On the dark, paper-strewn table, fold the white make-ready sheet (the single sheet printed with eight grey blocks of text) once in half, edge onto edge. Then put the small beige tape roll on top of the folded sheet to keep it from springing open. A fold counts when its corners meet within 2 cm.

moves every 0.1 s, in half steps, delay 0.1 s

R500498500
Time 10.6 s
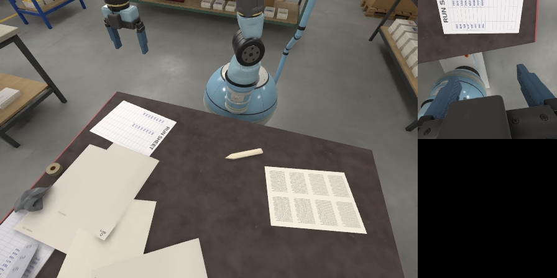C553 R434591416500600500404500528094e524494468

R511500495
R526504485
R548508467500498500500
R568514454500496500500
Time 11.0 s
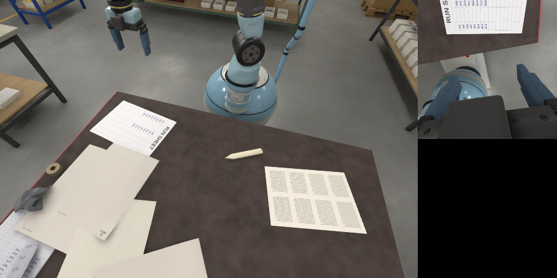C553 R437592414500600500404500528094e526494468

R583518444500496500500
R589520442500496500500
R591522438
R593522437500496500500
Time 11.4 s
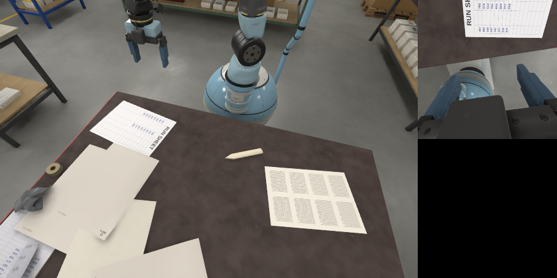C553 R455597402500600500403500525094e533493466

R591520438499496498500
R591520438499496498497
R591520438
R593520437500496500500
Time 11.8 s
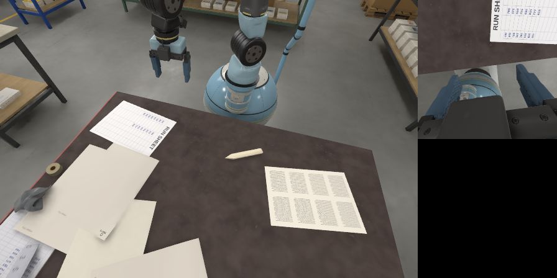C553 R474602389500600501403500523091e537492465

R591522438499496498500
R591522438499496498500
R591520438499496498500
R591520438500496500500
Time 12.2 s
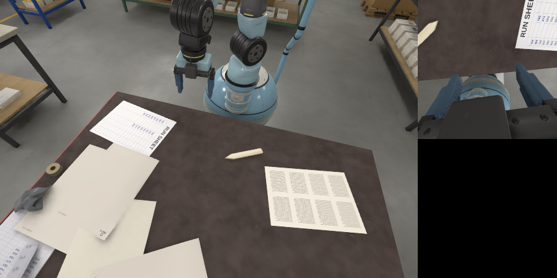C553 R493607376500600501402500520091e538493462

R589520439498496501500e475506474
R591520438497496499497
R589520439499496498500
R593522437
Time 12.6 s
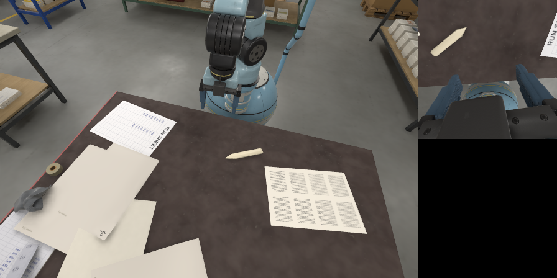C553 R513611363500600500402500518091e533494457

R591522438499496498500
R592520440
R591520438500496500500
R591520438500496500500
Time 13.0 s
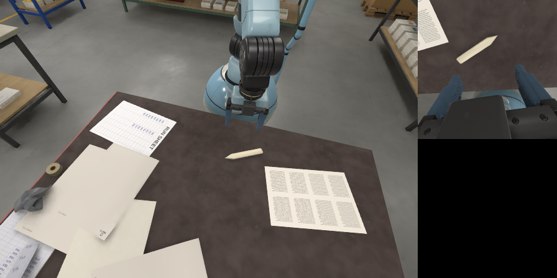C553 R532616350500600500401500515088e527497445

R591520438499496498500
R591520438499496498500e490530425
R591522438498496501500e495534421
R591522438498496501497
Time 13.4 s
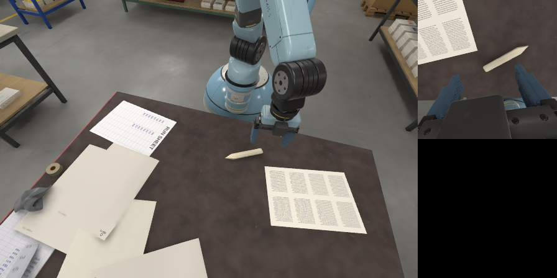C553 R551621337500600501401500512088e525502429

R592520440499496498500
R591520438499496498500
R591520438
R591520438500496500500
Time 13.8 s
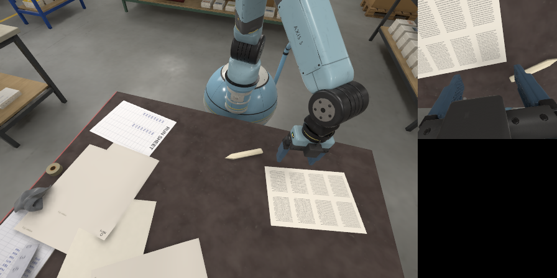C553 R571626324500600500400500509085e528510412

R586520441500496500500
R579518446497496499500e530544434
R564512459
R542508473
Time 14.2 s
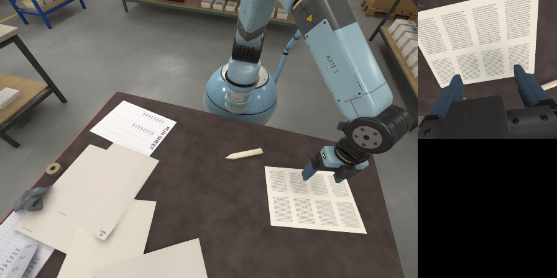C553 R589631312500600500400500507085e535520396

R524502486500498500500
R508500494
hold
hold
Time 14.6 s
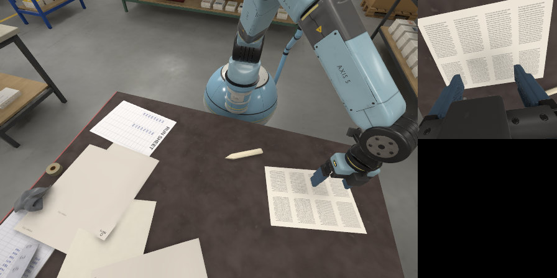C553 R593632309500600500400500506085e538523392

hold
hold
hold
R501494502
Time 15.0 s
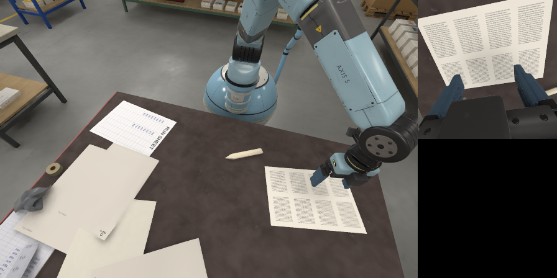C553 R593632309500600500400500506085e538523392

hold
R501494502
hold
R499496503
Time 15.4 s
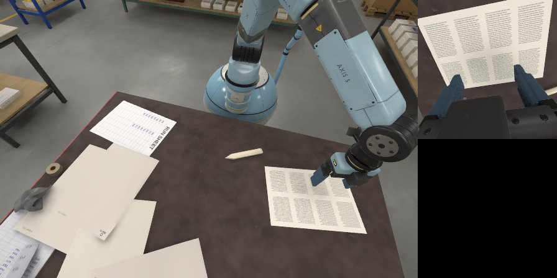C553 R593632309500600500400500506085e538523392

hold
R501502502
R500518500
R497540499
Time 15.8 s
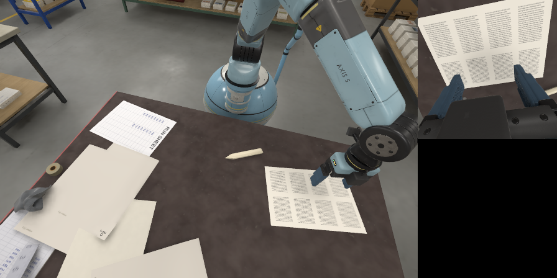C553 R593632309500600500400500506085e538523392

R496560498500502500500
R496574498
R496578498
R497574499499502498500e497534468
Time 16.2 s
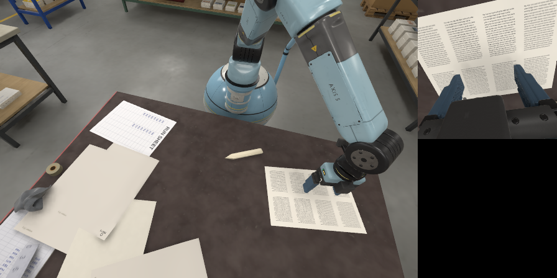C553 R592646308500600500400500507085e539528387

R497558499e496528473
R497538499e499520481
R500516500e503510491
Re501504497
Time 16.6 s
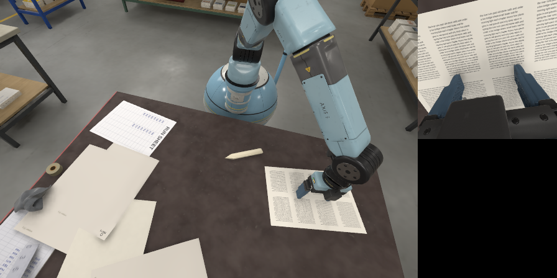C553 R592658308500600500400500508085e539533382

hold
hold
hold
R501498502
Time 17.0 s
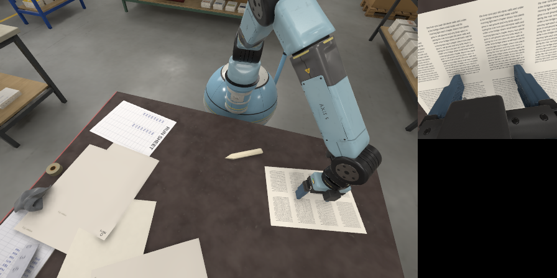C553 R592658308500600500400500508085e539534381

R501500502
R501502502
R500502500
R500502500
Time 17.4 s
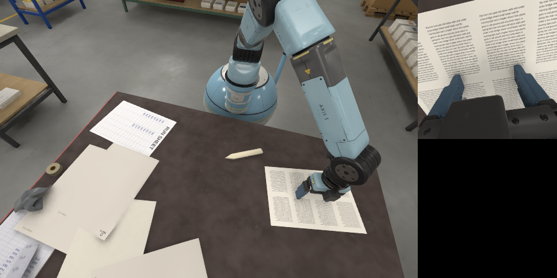C553 R592659308500600500400500508085e539534381

R498502501
R505502514500498500500
R513502533500494500500
R521502556500490500500
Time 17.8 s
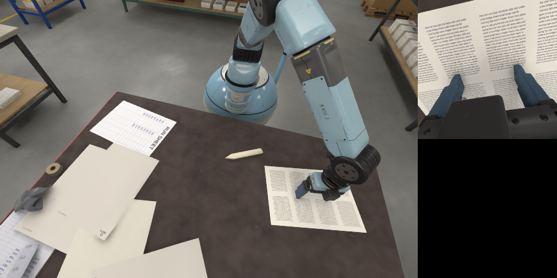C553 R592659310500600500400500507085e539534381

R526502570500486500500
R526502577500486500500
R526502577500486500500
R522502579500484500500
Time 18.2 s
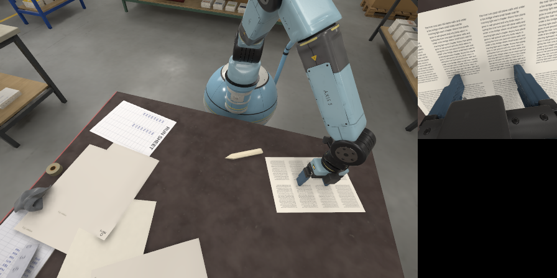C553 R597659323500600499400500498085e541528386

R519502581502484499500
R513502583502484499500
R508502582500484500500
R500502582500482500500
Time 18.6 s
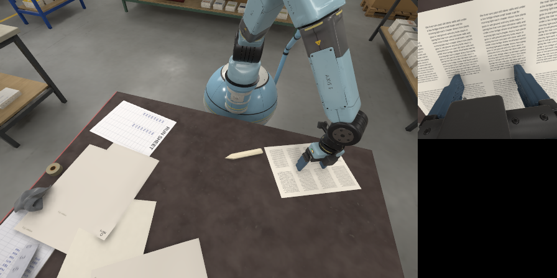C553 R600659339500600499401500486085e543522393

R495502581502480499500
R488502581503480501500
R485502581501482502500
R484502572500484500500
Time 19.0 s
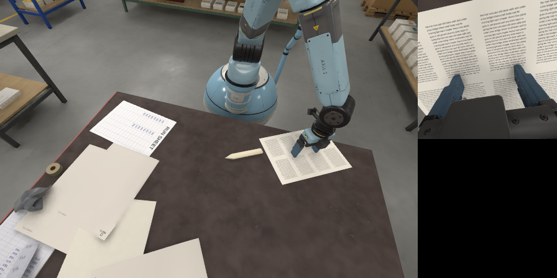C553 R598659356500600500404500473085e543516401

R486502558500486500500
R490502538
R496502519500496500500
hold
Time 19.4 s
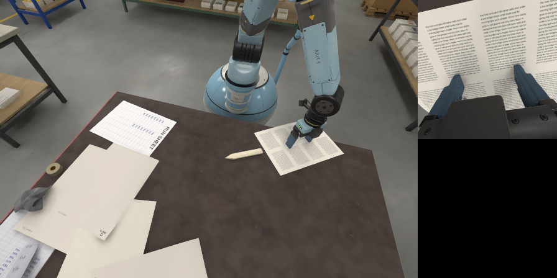C553 R596659365500600499406500466085e543511407

hold
hold
hold
hold
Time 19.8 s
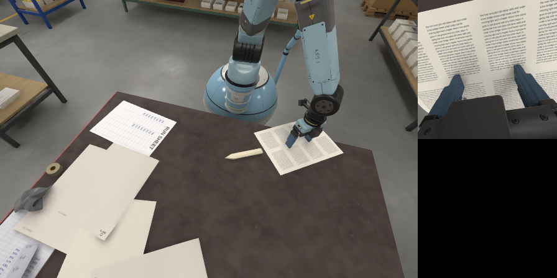C553 R596659366500600499406500465085e543511408

R494476499
R483454497501498502500
R461434485500494500500
R436430473502490499500
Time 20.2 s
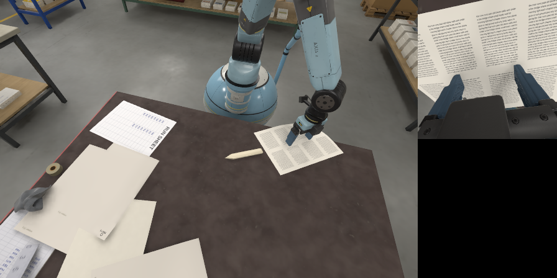C553 R593653365500600500407500464085e541509411

R415432471500488500500
R406444472500488500500
R398464478500488500500e447492539
R390482481500490500497
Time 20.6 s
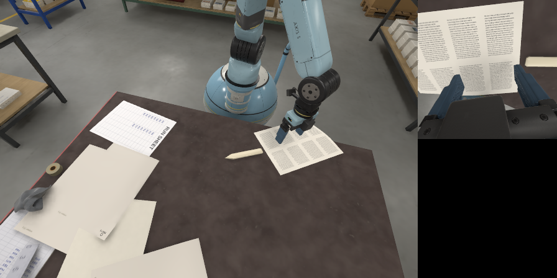C553 R575640359500600500410500457085e531504423

R386492486501490502500
R384494487501488502500
R384494487500488500500
R386494488498488501500
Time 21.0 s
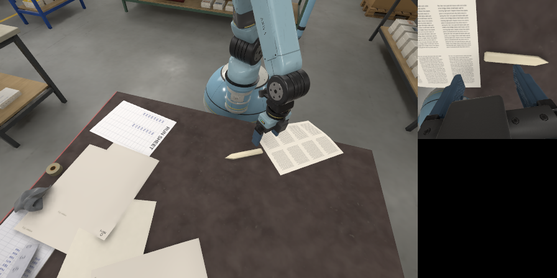C553 R551639355501600500414501449082e520504429

R386496488498488501500e447510519
R386496488501490502500e442514515
R384494487501490502500e442516515
R387494487498488501497
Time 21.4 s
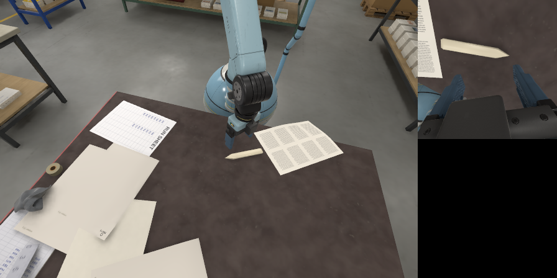C553 R527638352500600500418501442082e508506433

R386496488498488501500
R386496488500488500500
R384494487500490500500
R386494488500490500500
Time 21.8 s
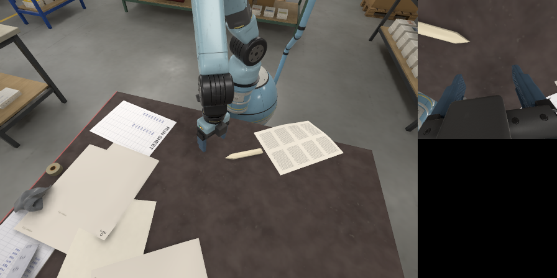C553 R503638349501600500424501435079e497510436

R387496487499488503500e444530509
R386496488499488503500
R386496488498490501500
R384494487500490500500
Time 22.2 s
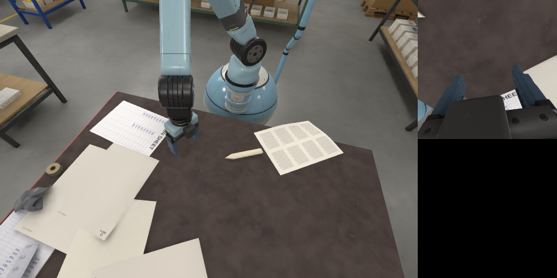C553 R479637346500600500429500429079e485516438

R384496487500488500500
R387496487500488500497e445542504
R386494488498490501500e446544503
R387494487499490503500e448546499
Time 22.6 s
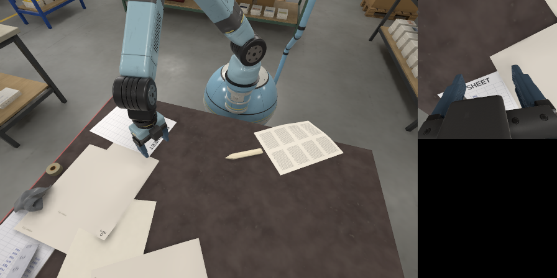C553 R455637342501600500436501424076e473524439

R387494487499488503500
R386496488500488500500
R386496488500488500500
R387496487498488501500
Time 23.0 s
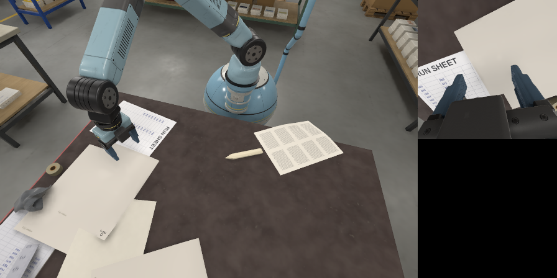C553 R430636339501600500442501418076e462534438

R387494487498488501500
R386494488501490502497e458566478
R386496486501490502500
R386498488498490501500
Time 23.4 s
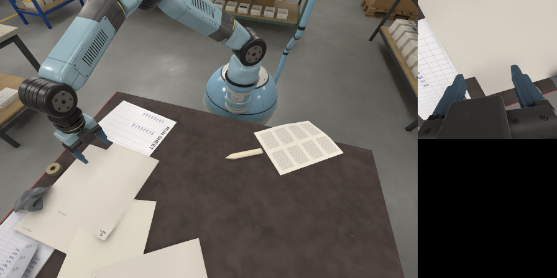C553 R406636336501600500449501414076e453547434

R387500487498490501500
R389504486499492503500
R398508485499494503500
R409508487
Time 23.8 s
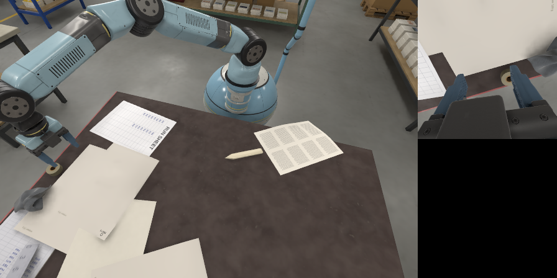C553 R383636333501600500455500411073e447564425

R424508489
R440508490
R459506494
R483502497
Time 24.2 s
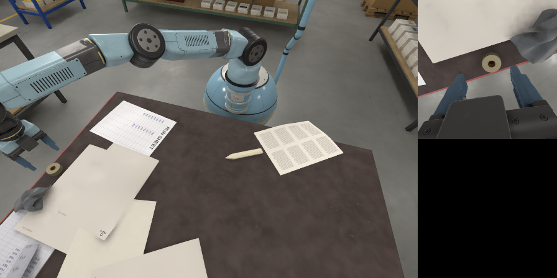C553 R368639331501600500456500410073e447584409

hold
hold
R500498500
hold
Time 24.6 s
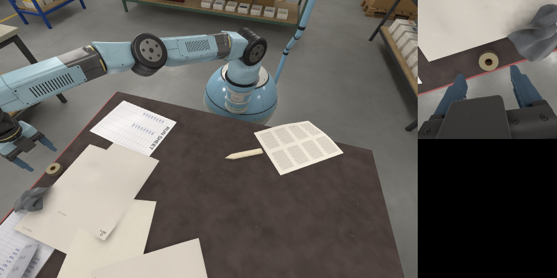C553 R366639331500600500456500410073e449590405

R500498500500500500497
R500510500
R500526500500500500493
R498540501
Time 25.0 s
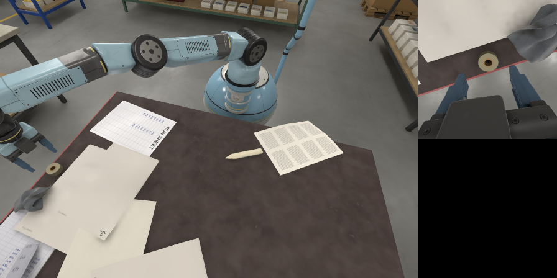C553 R366641330500600500456500410066e449590404

R498550501500500500495
R498556501
R500554500
R499544498
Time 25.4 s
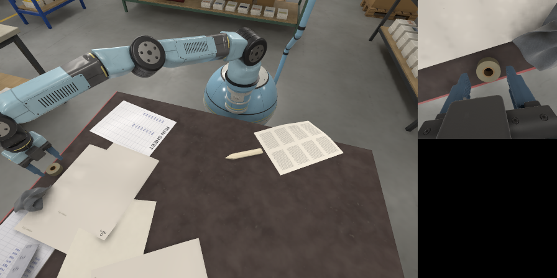C553 R366652330500600500456500410061e447592407

R499534498
R500520500
R501506502500500500497
hold
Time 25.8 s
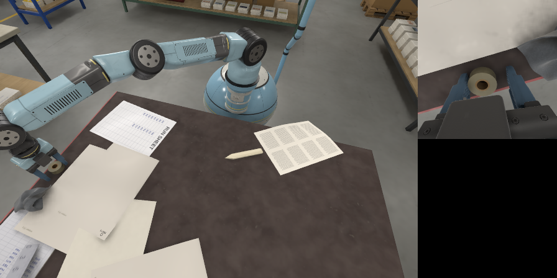C553 R366659330500600500456500410061e446596407

R498496501500500500460
R498496501500500500460
R500496500500500500460
R503496501500500500490
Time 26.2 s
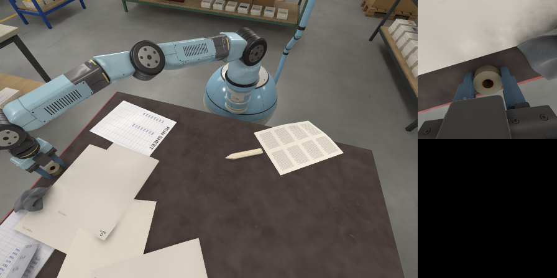C553 R366659330500600500456500410043e446596407

R501496502500500500490
R501496502500500500490
hold
hold
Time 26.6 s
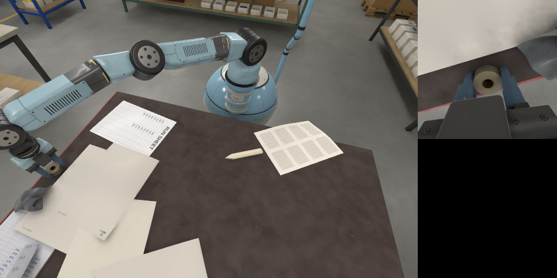C553 R366659330500600500456500410043e446596407

hold
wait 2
R504474502
R514450503
R535434505e491422547
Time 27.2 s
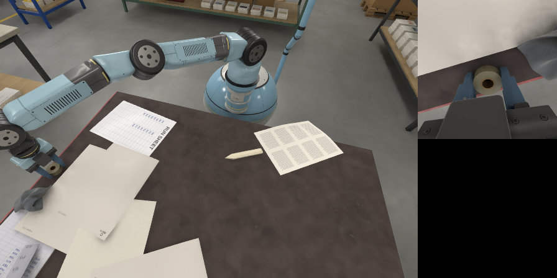C553 R366658330500600500456501410043e446595407

R558436507
R579440509497502499500
R598454508497504499500
R608468513498508501500
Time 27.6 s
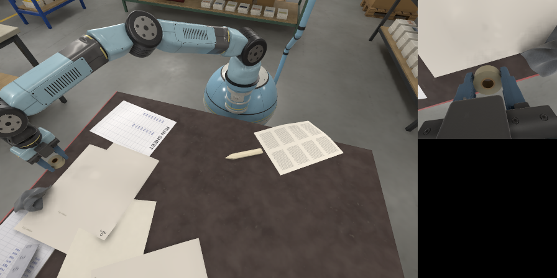C553 R377645331500600500455500411043e445575419

R614484512498512501500
R614494512498512501500e526420545
R616498510497512499500
R614498512497512499500
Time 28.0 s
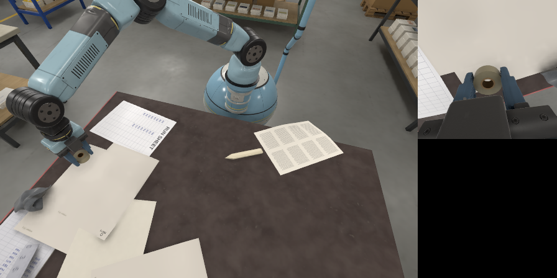C553 R400642334498600499449498414043e450554430

R614498512497514502500
R614498512497514502500
R616498510498512501500e546442510
R613498510498512501500e545448506
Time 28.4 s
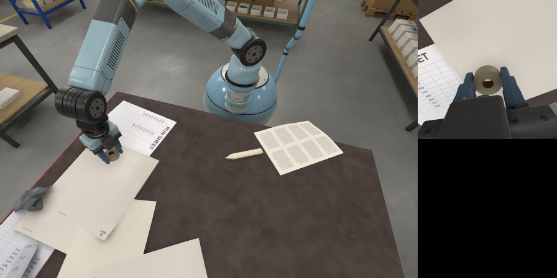C553 R424642336496600497441495419043e459539435

R613498510498512501500e550448502
R614496512497512502500e555448499
R614498512497512502500e557452495
R614498512498512501500e558456492
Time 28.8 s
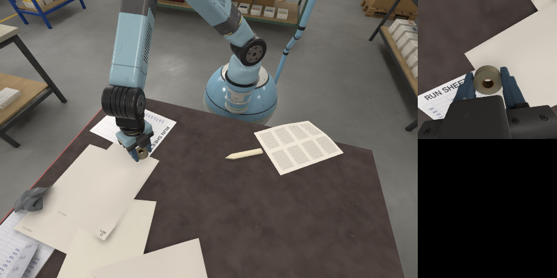C553 R448642339494600495434492425043e470528436

R616498510498512501500e560458488
R614498512498514501500e561460487
R614498512498514501500e563464486
R614498512499512503500e563466486
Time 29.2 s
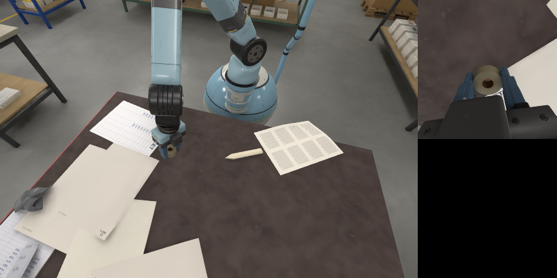C553 R473643341491599494427490432043e483518434

R614498512498512504500
R612498511497512502500
R613498513498512501500
R614498512498512501500
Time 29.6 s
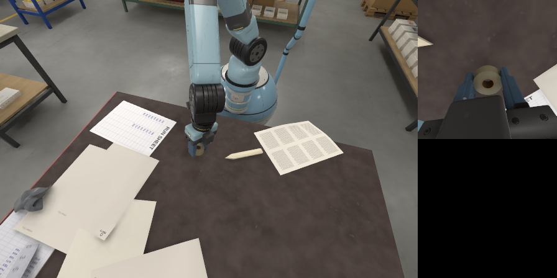C553 R496643344489599494422487439043e497511431

R614498512497512502500e561482483
R613498510497512502500e556486483
R614498512498512501500
R614498512498514501500
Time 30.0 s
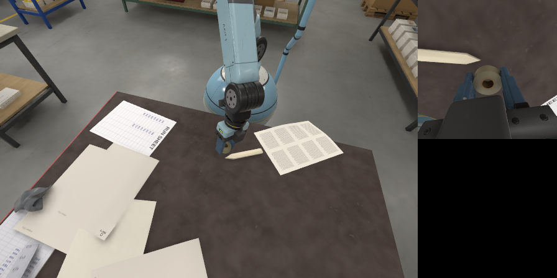C553 R520643346486599493417484447043e511507428

R614498512497514502500
R614498512498512504500
R613498513499512503500e549500476
R614498514498512501500e545502474
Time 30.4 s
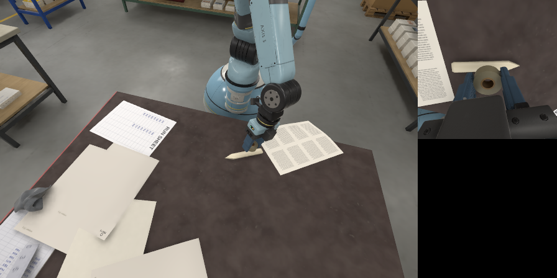C553 R545643349483598492412482455043e524505424

R612498515498512501500
R613498520496510505500
R609498525496510508500
R607496533495506513500
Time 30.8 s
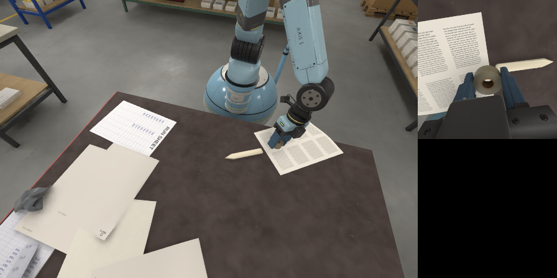C553 R568644352480598492409479463043e535505419

R604496538494502519500
R601496542491500523500e576510477
R599496546491500523500e577516474
R600494548491500523500e580520472
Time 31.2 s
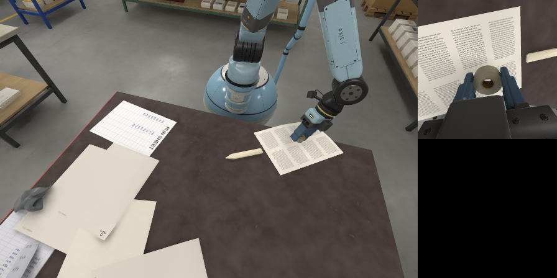C553 R590643360468594488412465468043e551506415

R599494549492500524500
R598494547491500526500
R599494549491500526500
R599496549492500524500
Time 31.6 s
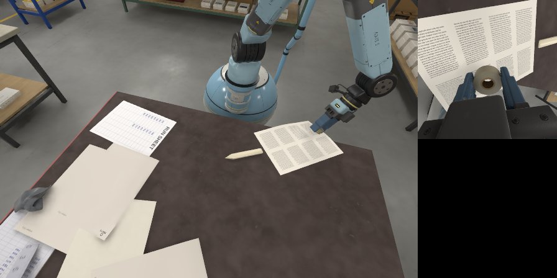C553 R611643370452586482420448470043e569511410

R596500548492500524500
R588516544489500527500
R578536536489500530500e618578468
R560562527489500534500e622596463
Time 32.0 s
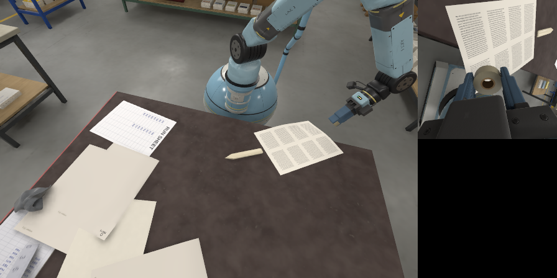C553 R631644381437574476431433475043e591521406

R541580518488500535500e622608465
R524592510488498532500e609610472
R504594502489498527500e590604475
R492582498492500520500
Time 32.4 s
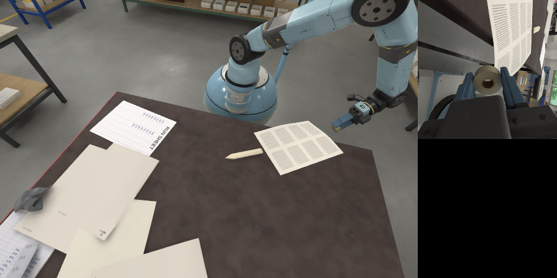C553 R640660385421554471449416481043e616542399

R485560496495500513500
R488534496
R493512497
hold
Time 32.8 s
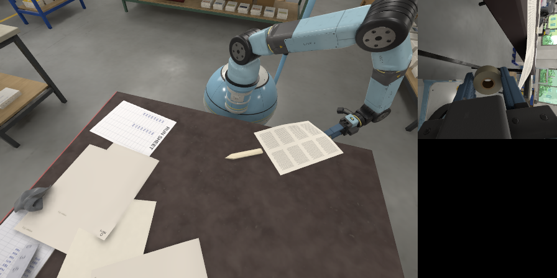C553 R638673384416544469459410485043e625556396

R498498501
hold
R501498502
hold
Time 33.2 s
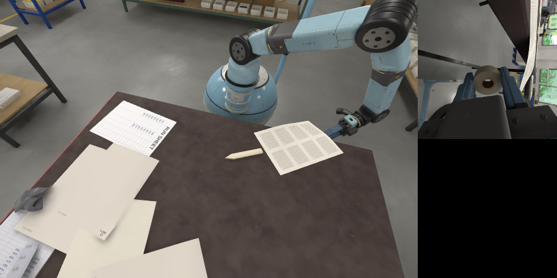C553 R638674384416544469458410485043e625556396

hold
R502498499
hold
hold
R497498499
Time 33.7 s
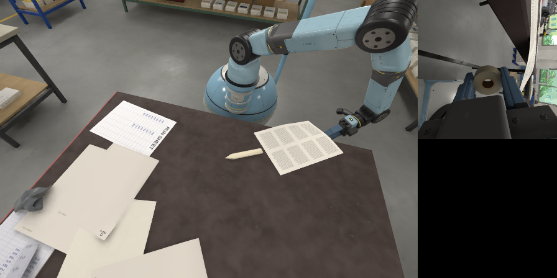C553 R638674384416544469458410485043e625556396

R482498495
R463498489
R454490486
R458480485
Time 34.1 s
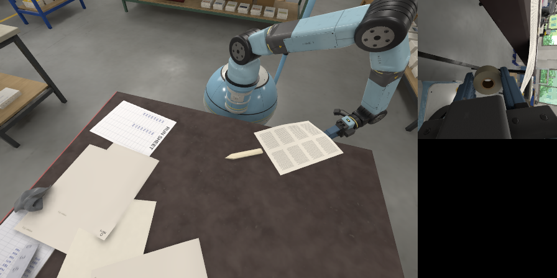C553 R633674382416544468459410485043e623555395

R472462490e470468499
R485446496e471462508
R492434498e470454516
R489432498
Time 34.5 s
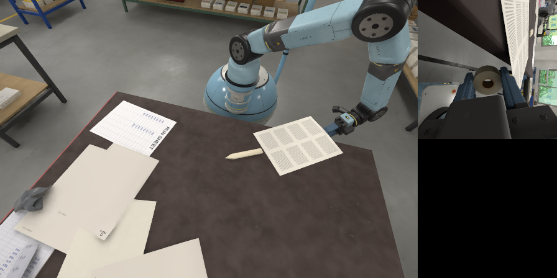C553 R628666380416544468458410485043e617548395

R478428493502500496500
R465424488503500491500
R455424484505500482500
R454430486509500477500
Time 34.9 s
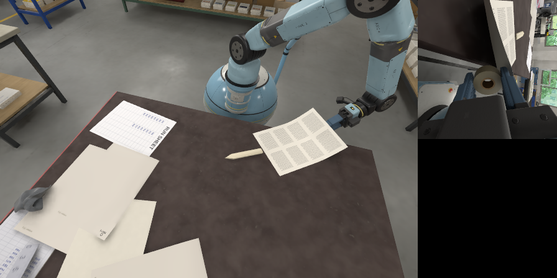C553 R622651378419549469454413483043e607534400

R454440486511502470500
R455452484512502468500
R457460483512500465500e396436542
R459466487512500465500
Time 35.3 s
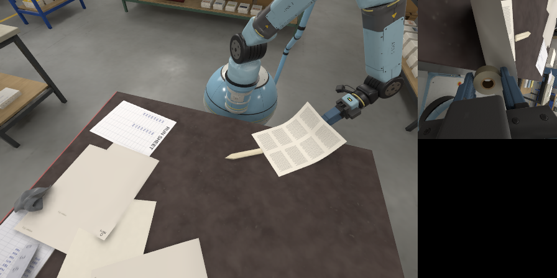C553 R613640374431568474436427477043e586517408

R462474487514500464500
R468482488513500462500
R468486488513500462500
R469488490513500462500
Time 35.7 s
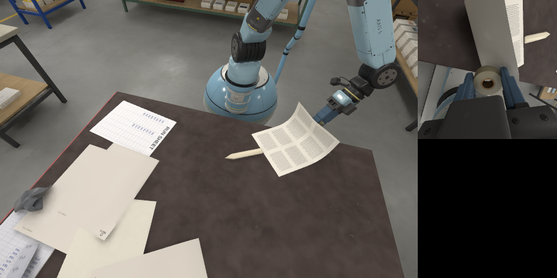C553 R605635371452586482419449470043e567506418

R472494490514500464500
R476498492512500465500
R478500493511500463500
R478502493513500462500
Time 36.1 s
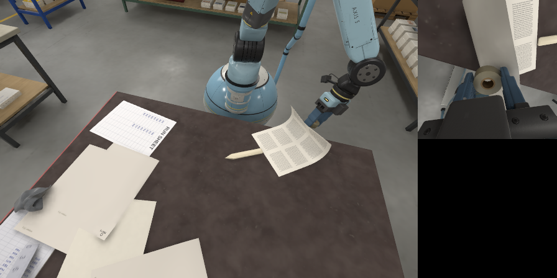C553 R599634369476597491409474466043e554501427

R477504491513500462500
R478506493514500464500
R478508493514500464500e424512484
R477510491513500462500e413520475
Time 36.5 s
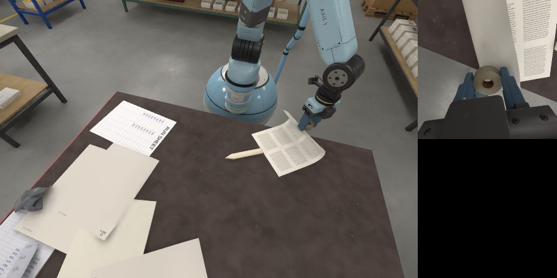C553 R595636368502600501406503465043e542500429

R477512494513500462500e403528467
R479512495514500464500e395538463
R477512491514500464500e384550458
R477512491513500462500
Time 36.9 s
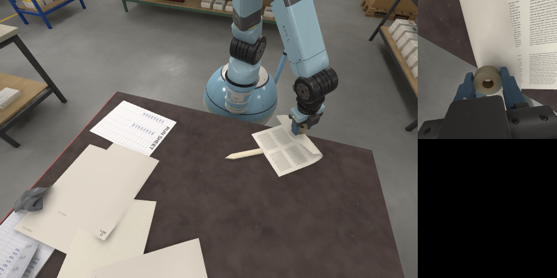C553 R590639366529595511411531467043e523506422

R476514492513500462500
R476516492513500462500
R473516492514500464500
R472514490512500465500
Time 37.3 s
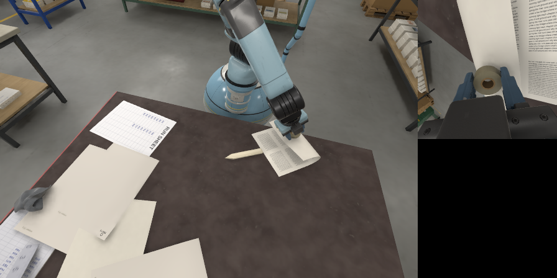C553 R585642364553583520423556471043e497520414

R465516488512500465500
R458520488512500465500
R460518488510502472500
R472512490508500480500
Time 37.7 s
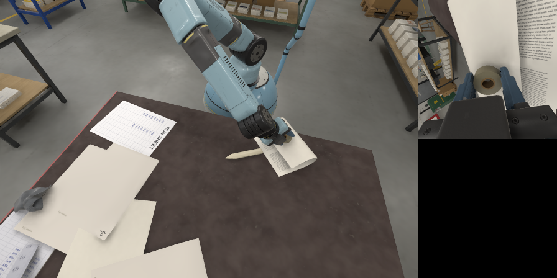C553 R577647361572565527439576478043e473542409

R485504496505500489500
hold
hold
hold
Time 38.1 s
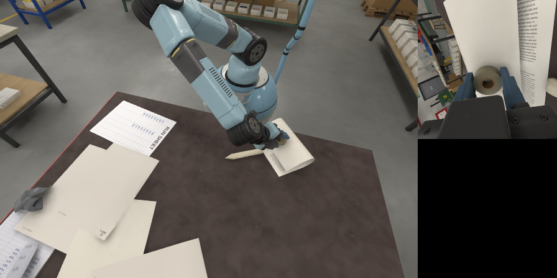C553 R574648360576559528445581480043e465551409

hold
R484498494
R466498489
R458500485499500503500
R462504487496500508500
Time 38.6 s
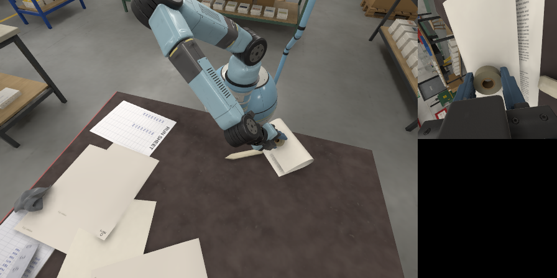C553 R571648359576559528445581480043e464551410

R478512493494500519500
R493518500489500530500
R504520502488498535500e572428492
R505518504488500535500e580428494
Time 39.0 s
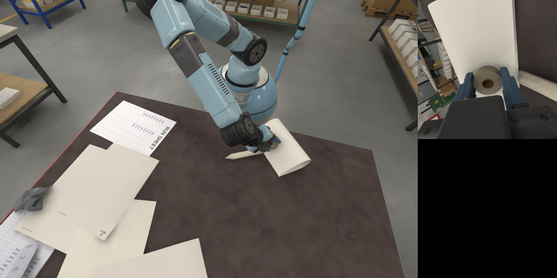C553 R566651357568569525435573476043e469544411

R507514503488500535500e590426494
R507512503486500536500e599424496
R506510501486500536500
R504510502488500535500
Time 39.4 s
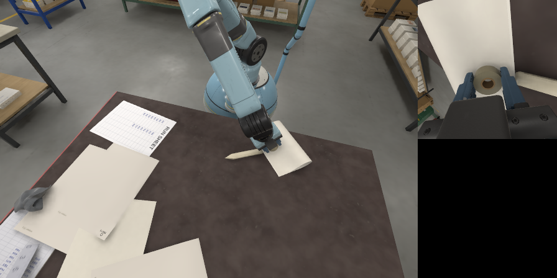C553 R567655357548586518420552470043e487529410

R504512502488500535500
R504512502488500535500
R501512502488500535500
R501512502488500535500
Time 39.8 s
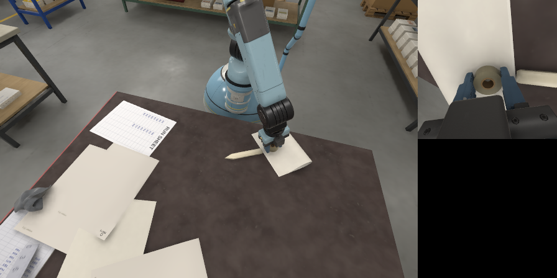C553 R568657357525596509410526467043e510516411

R504510502488500532500
R503508501491500526500
R501504502494500516500
hold
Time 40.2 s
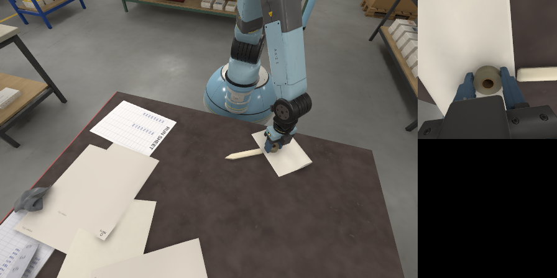C553 R568658357503600501406503465043e531510412

hold
hold
R500500500500500500514
hold
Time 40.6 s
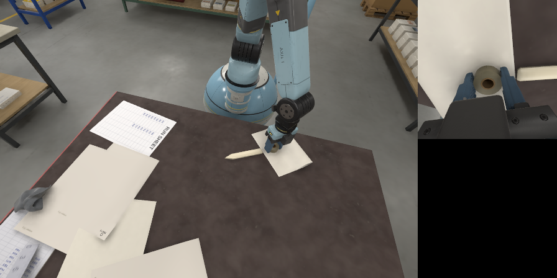C553 R568659358500600500406500465043e534509412

hold
hold
hold
hold
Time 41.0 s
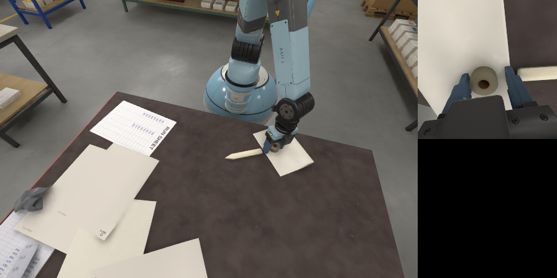C553 R568659357500600500406500465057e534509412

R499496503500500500504
R499480503
R502456503500500500508
R506432508
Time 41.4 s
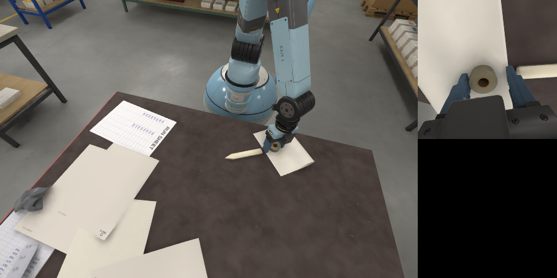C553 R568656358500600500406500465065e533508414

R511416517500500500507
R518412529
R523414537500500500506
R524418539
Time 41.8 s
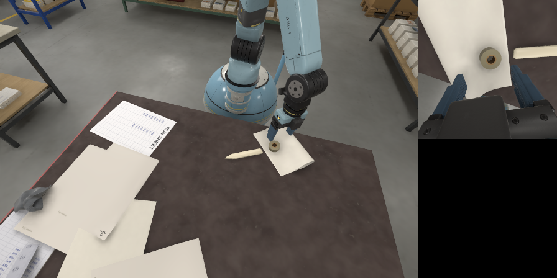C553 R571639362500600499406500466080e535501428

R523426537502500499503
R519442531
R515458521
R508476512
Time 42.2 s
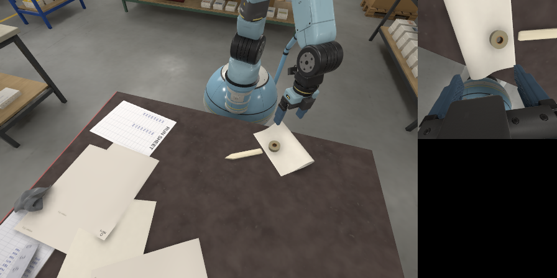C553 R575626369500600500406500466085e542495446

hold
hold
hold
hold
hold
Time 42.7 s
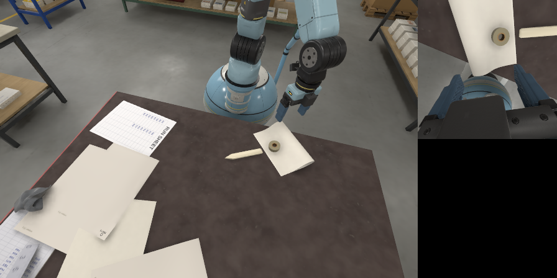C553 R575624370500600500406500466085e544494450

hold
hold
R497496499
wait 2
R501498502
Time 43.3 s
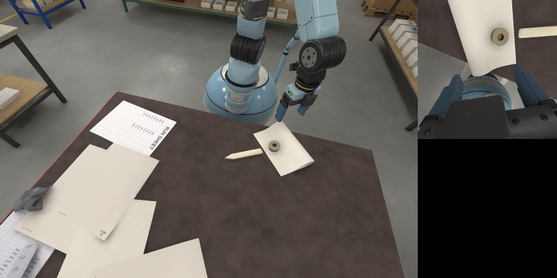C553 R575624370500600500406500466085e544494450

hold
hold
hold
hold
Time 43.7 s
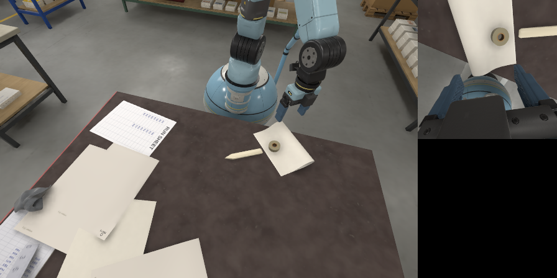C553 R575624370500600500406500466085e544494450

hold
hold
hold
hold
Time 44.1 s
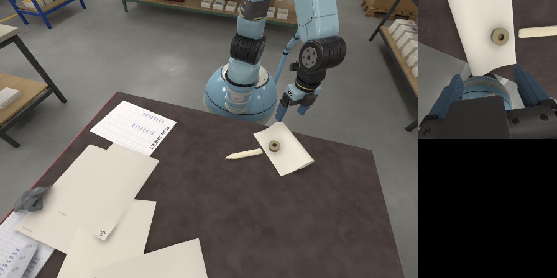C553 R575624370500600500406500466085e544494450

done
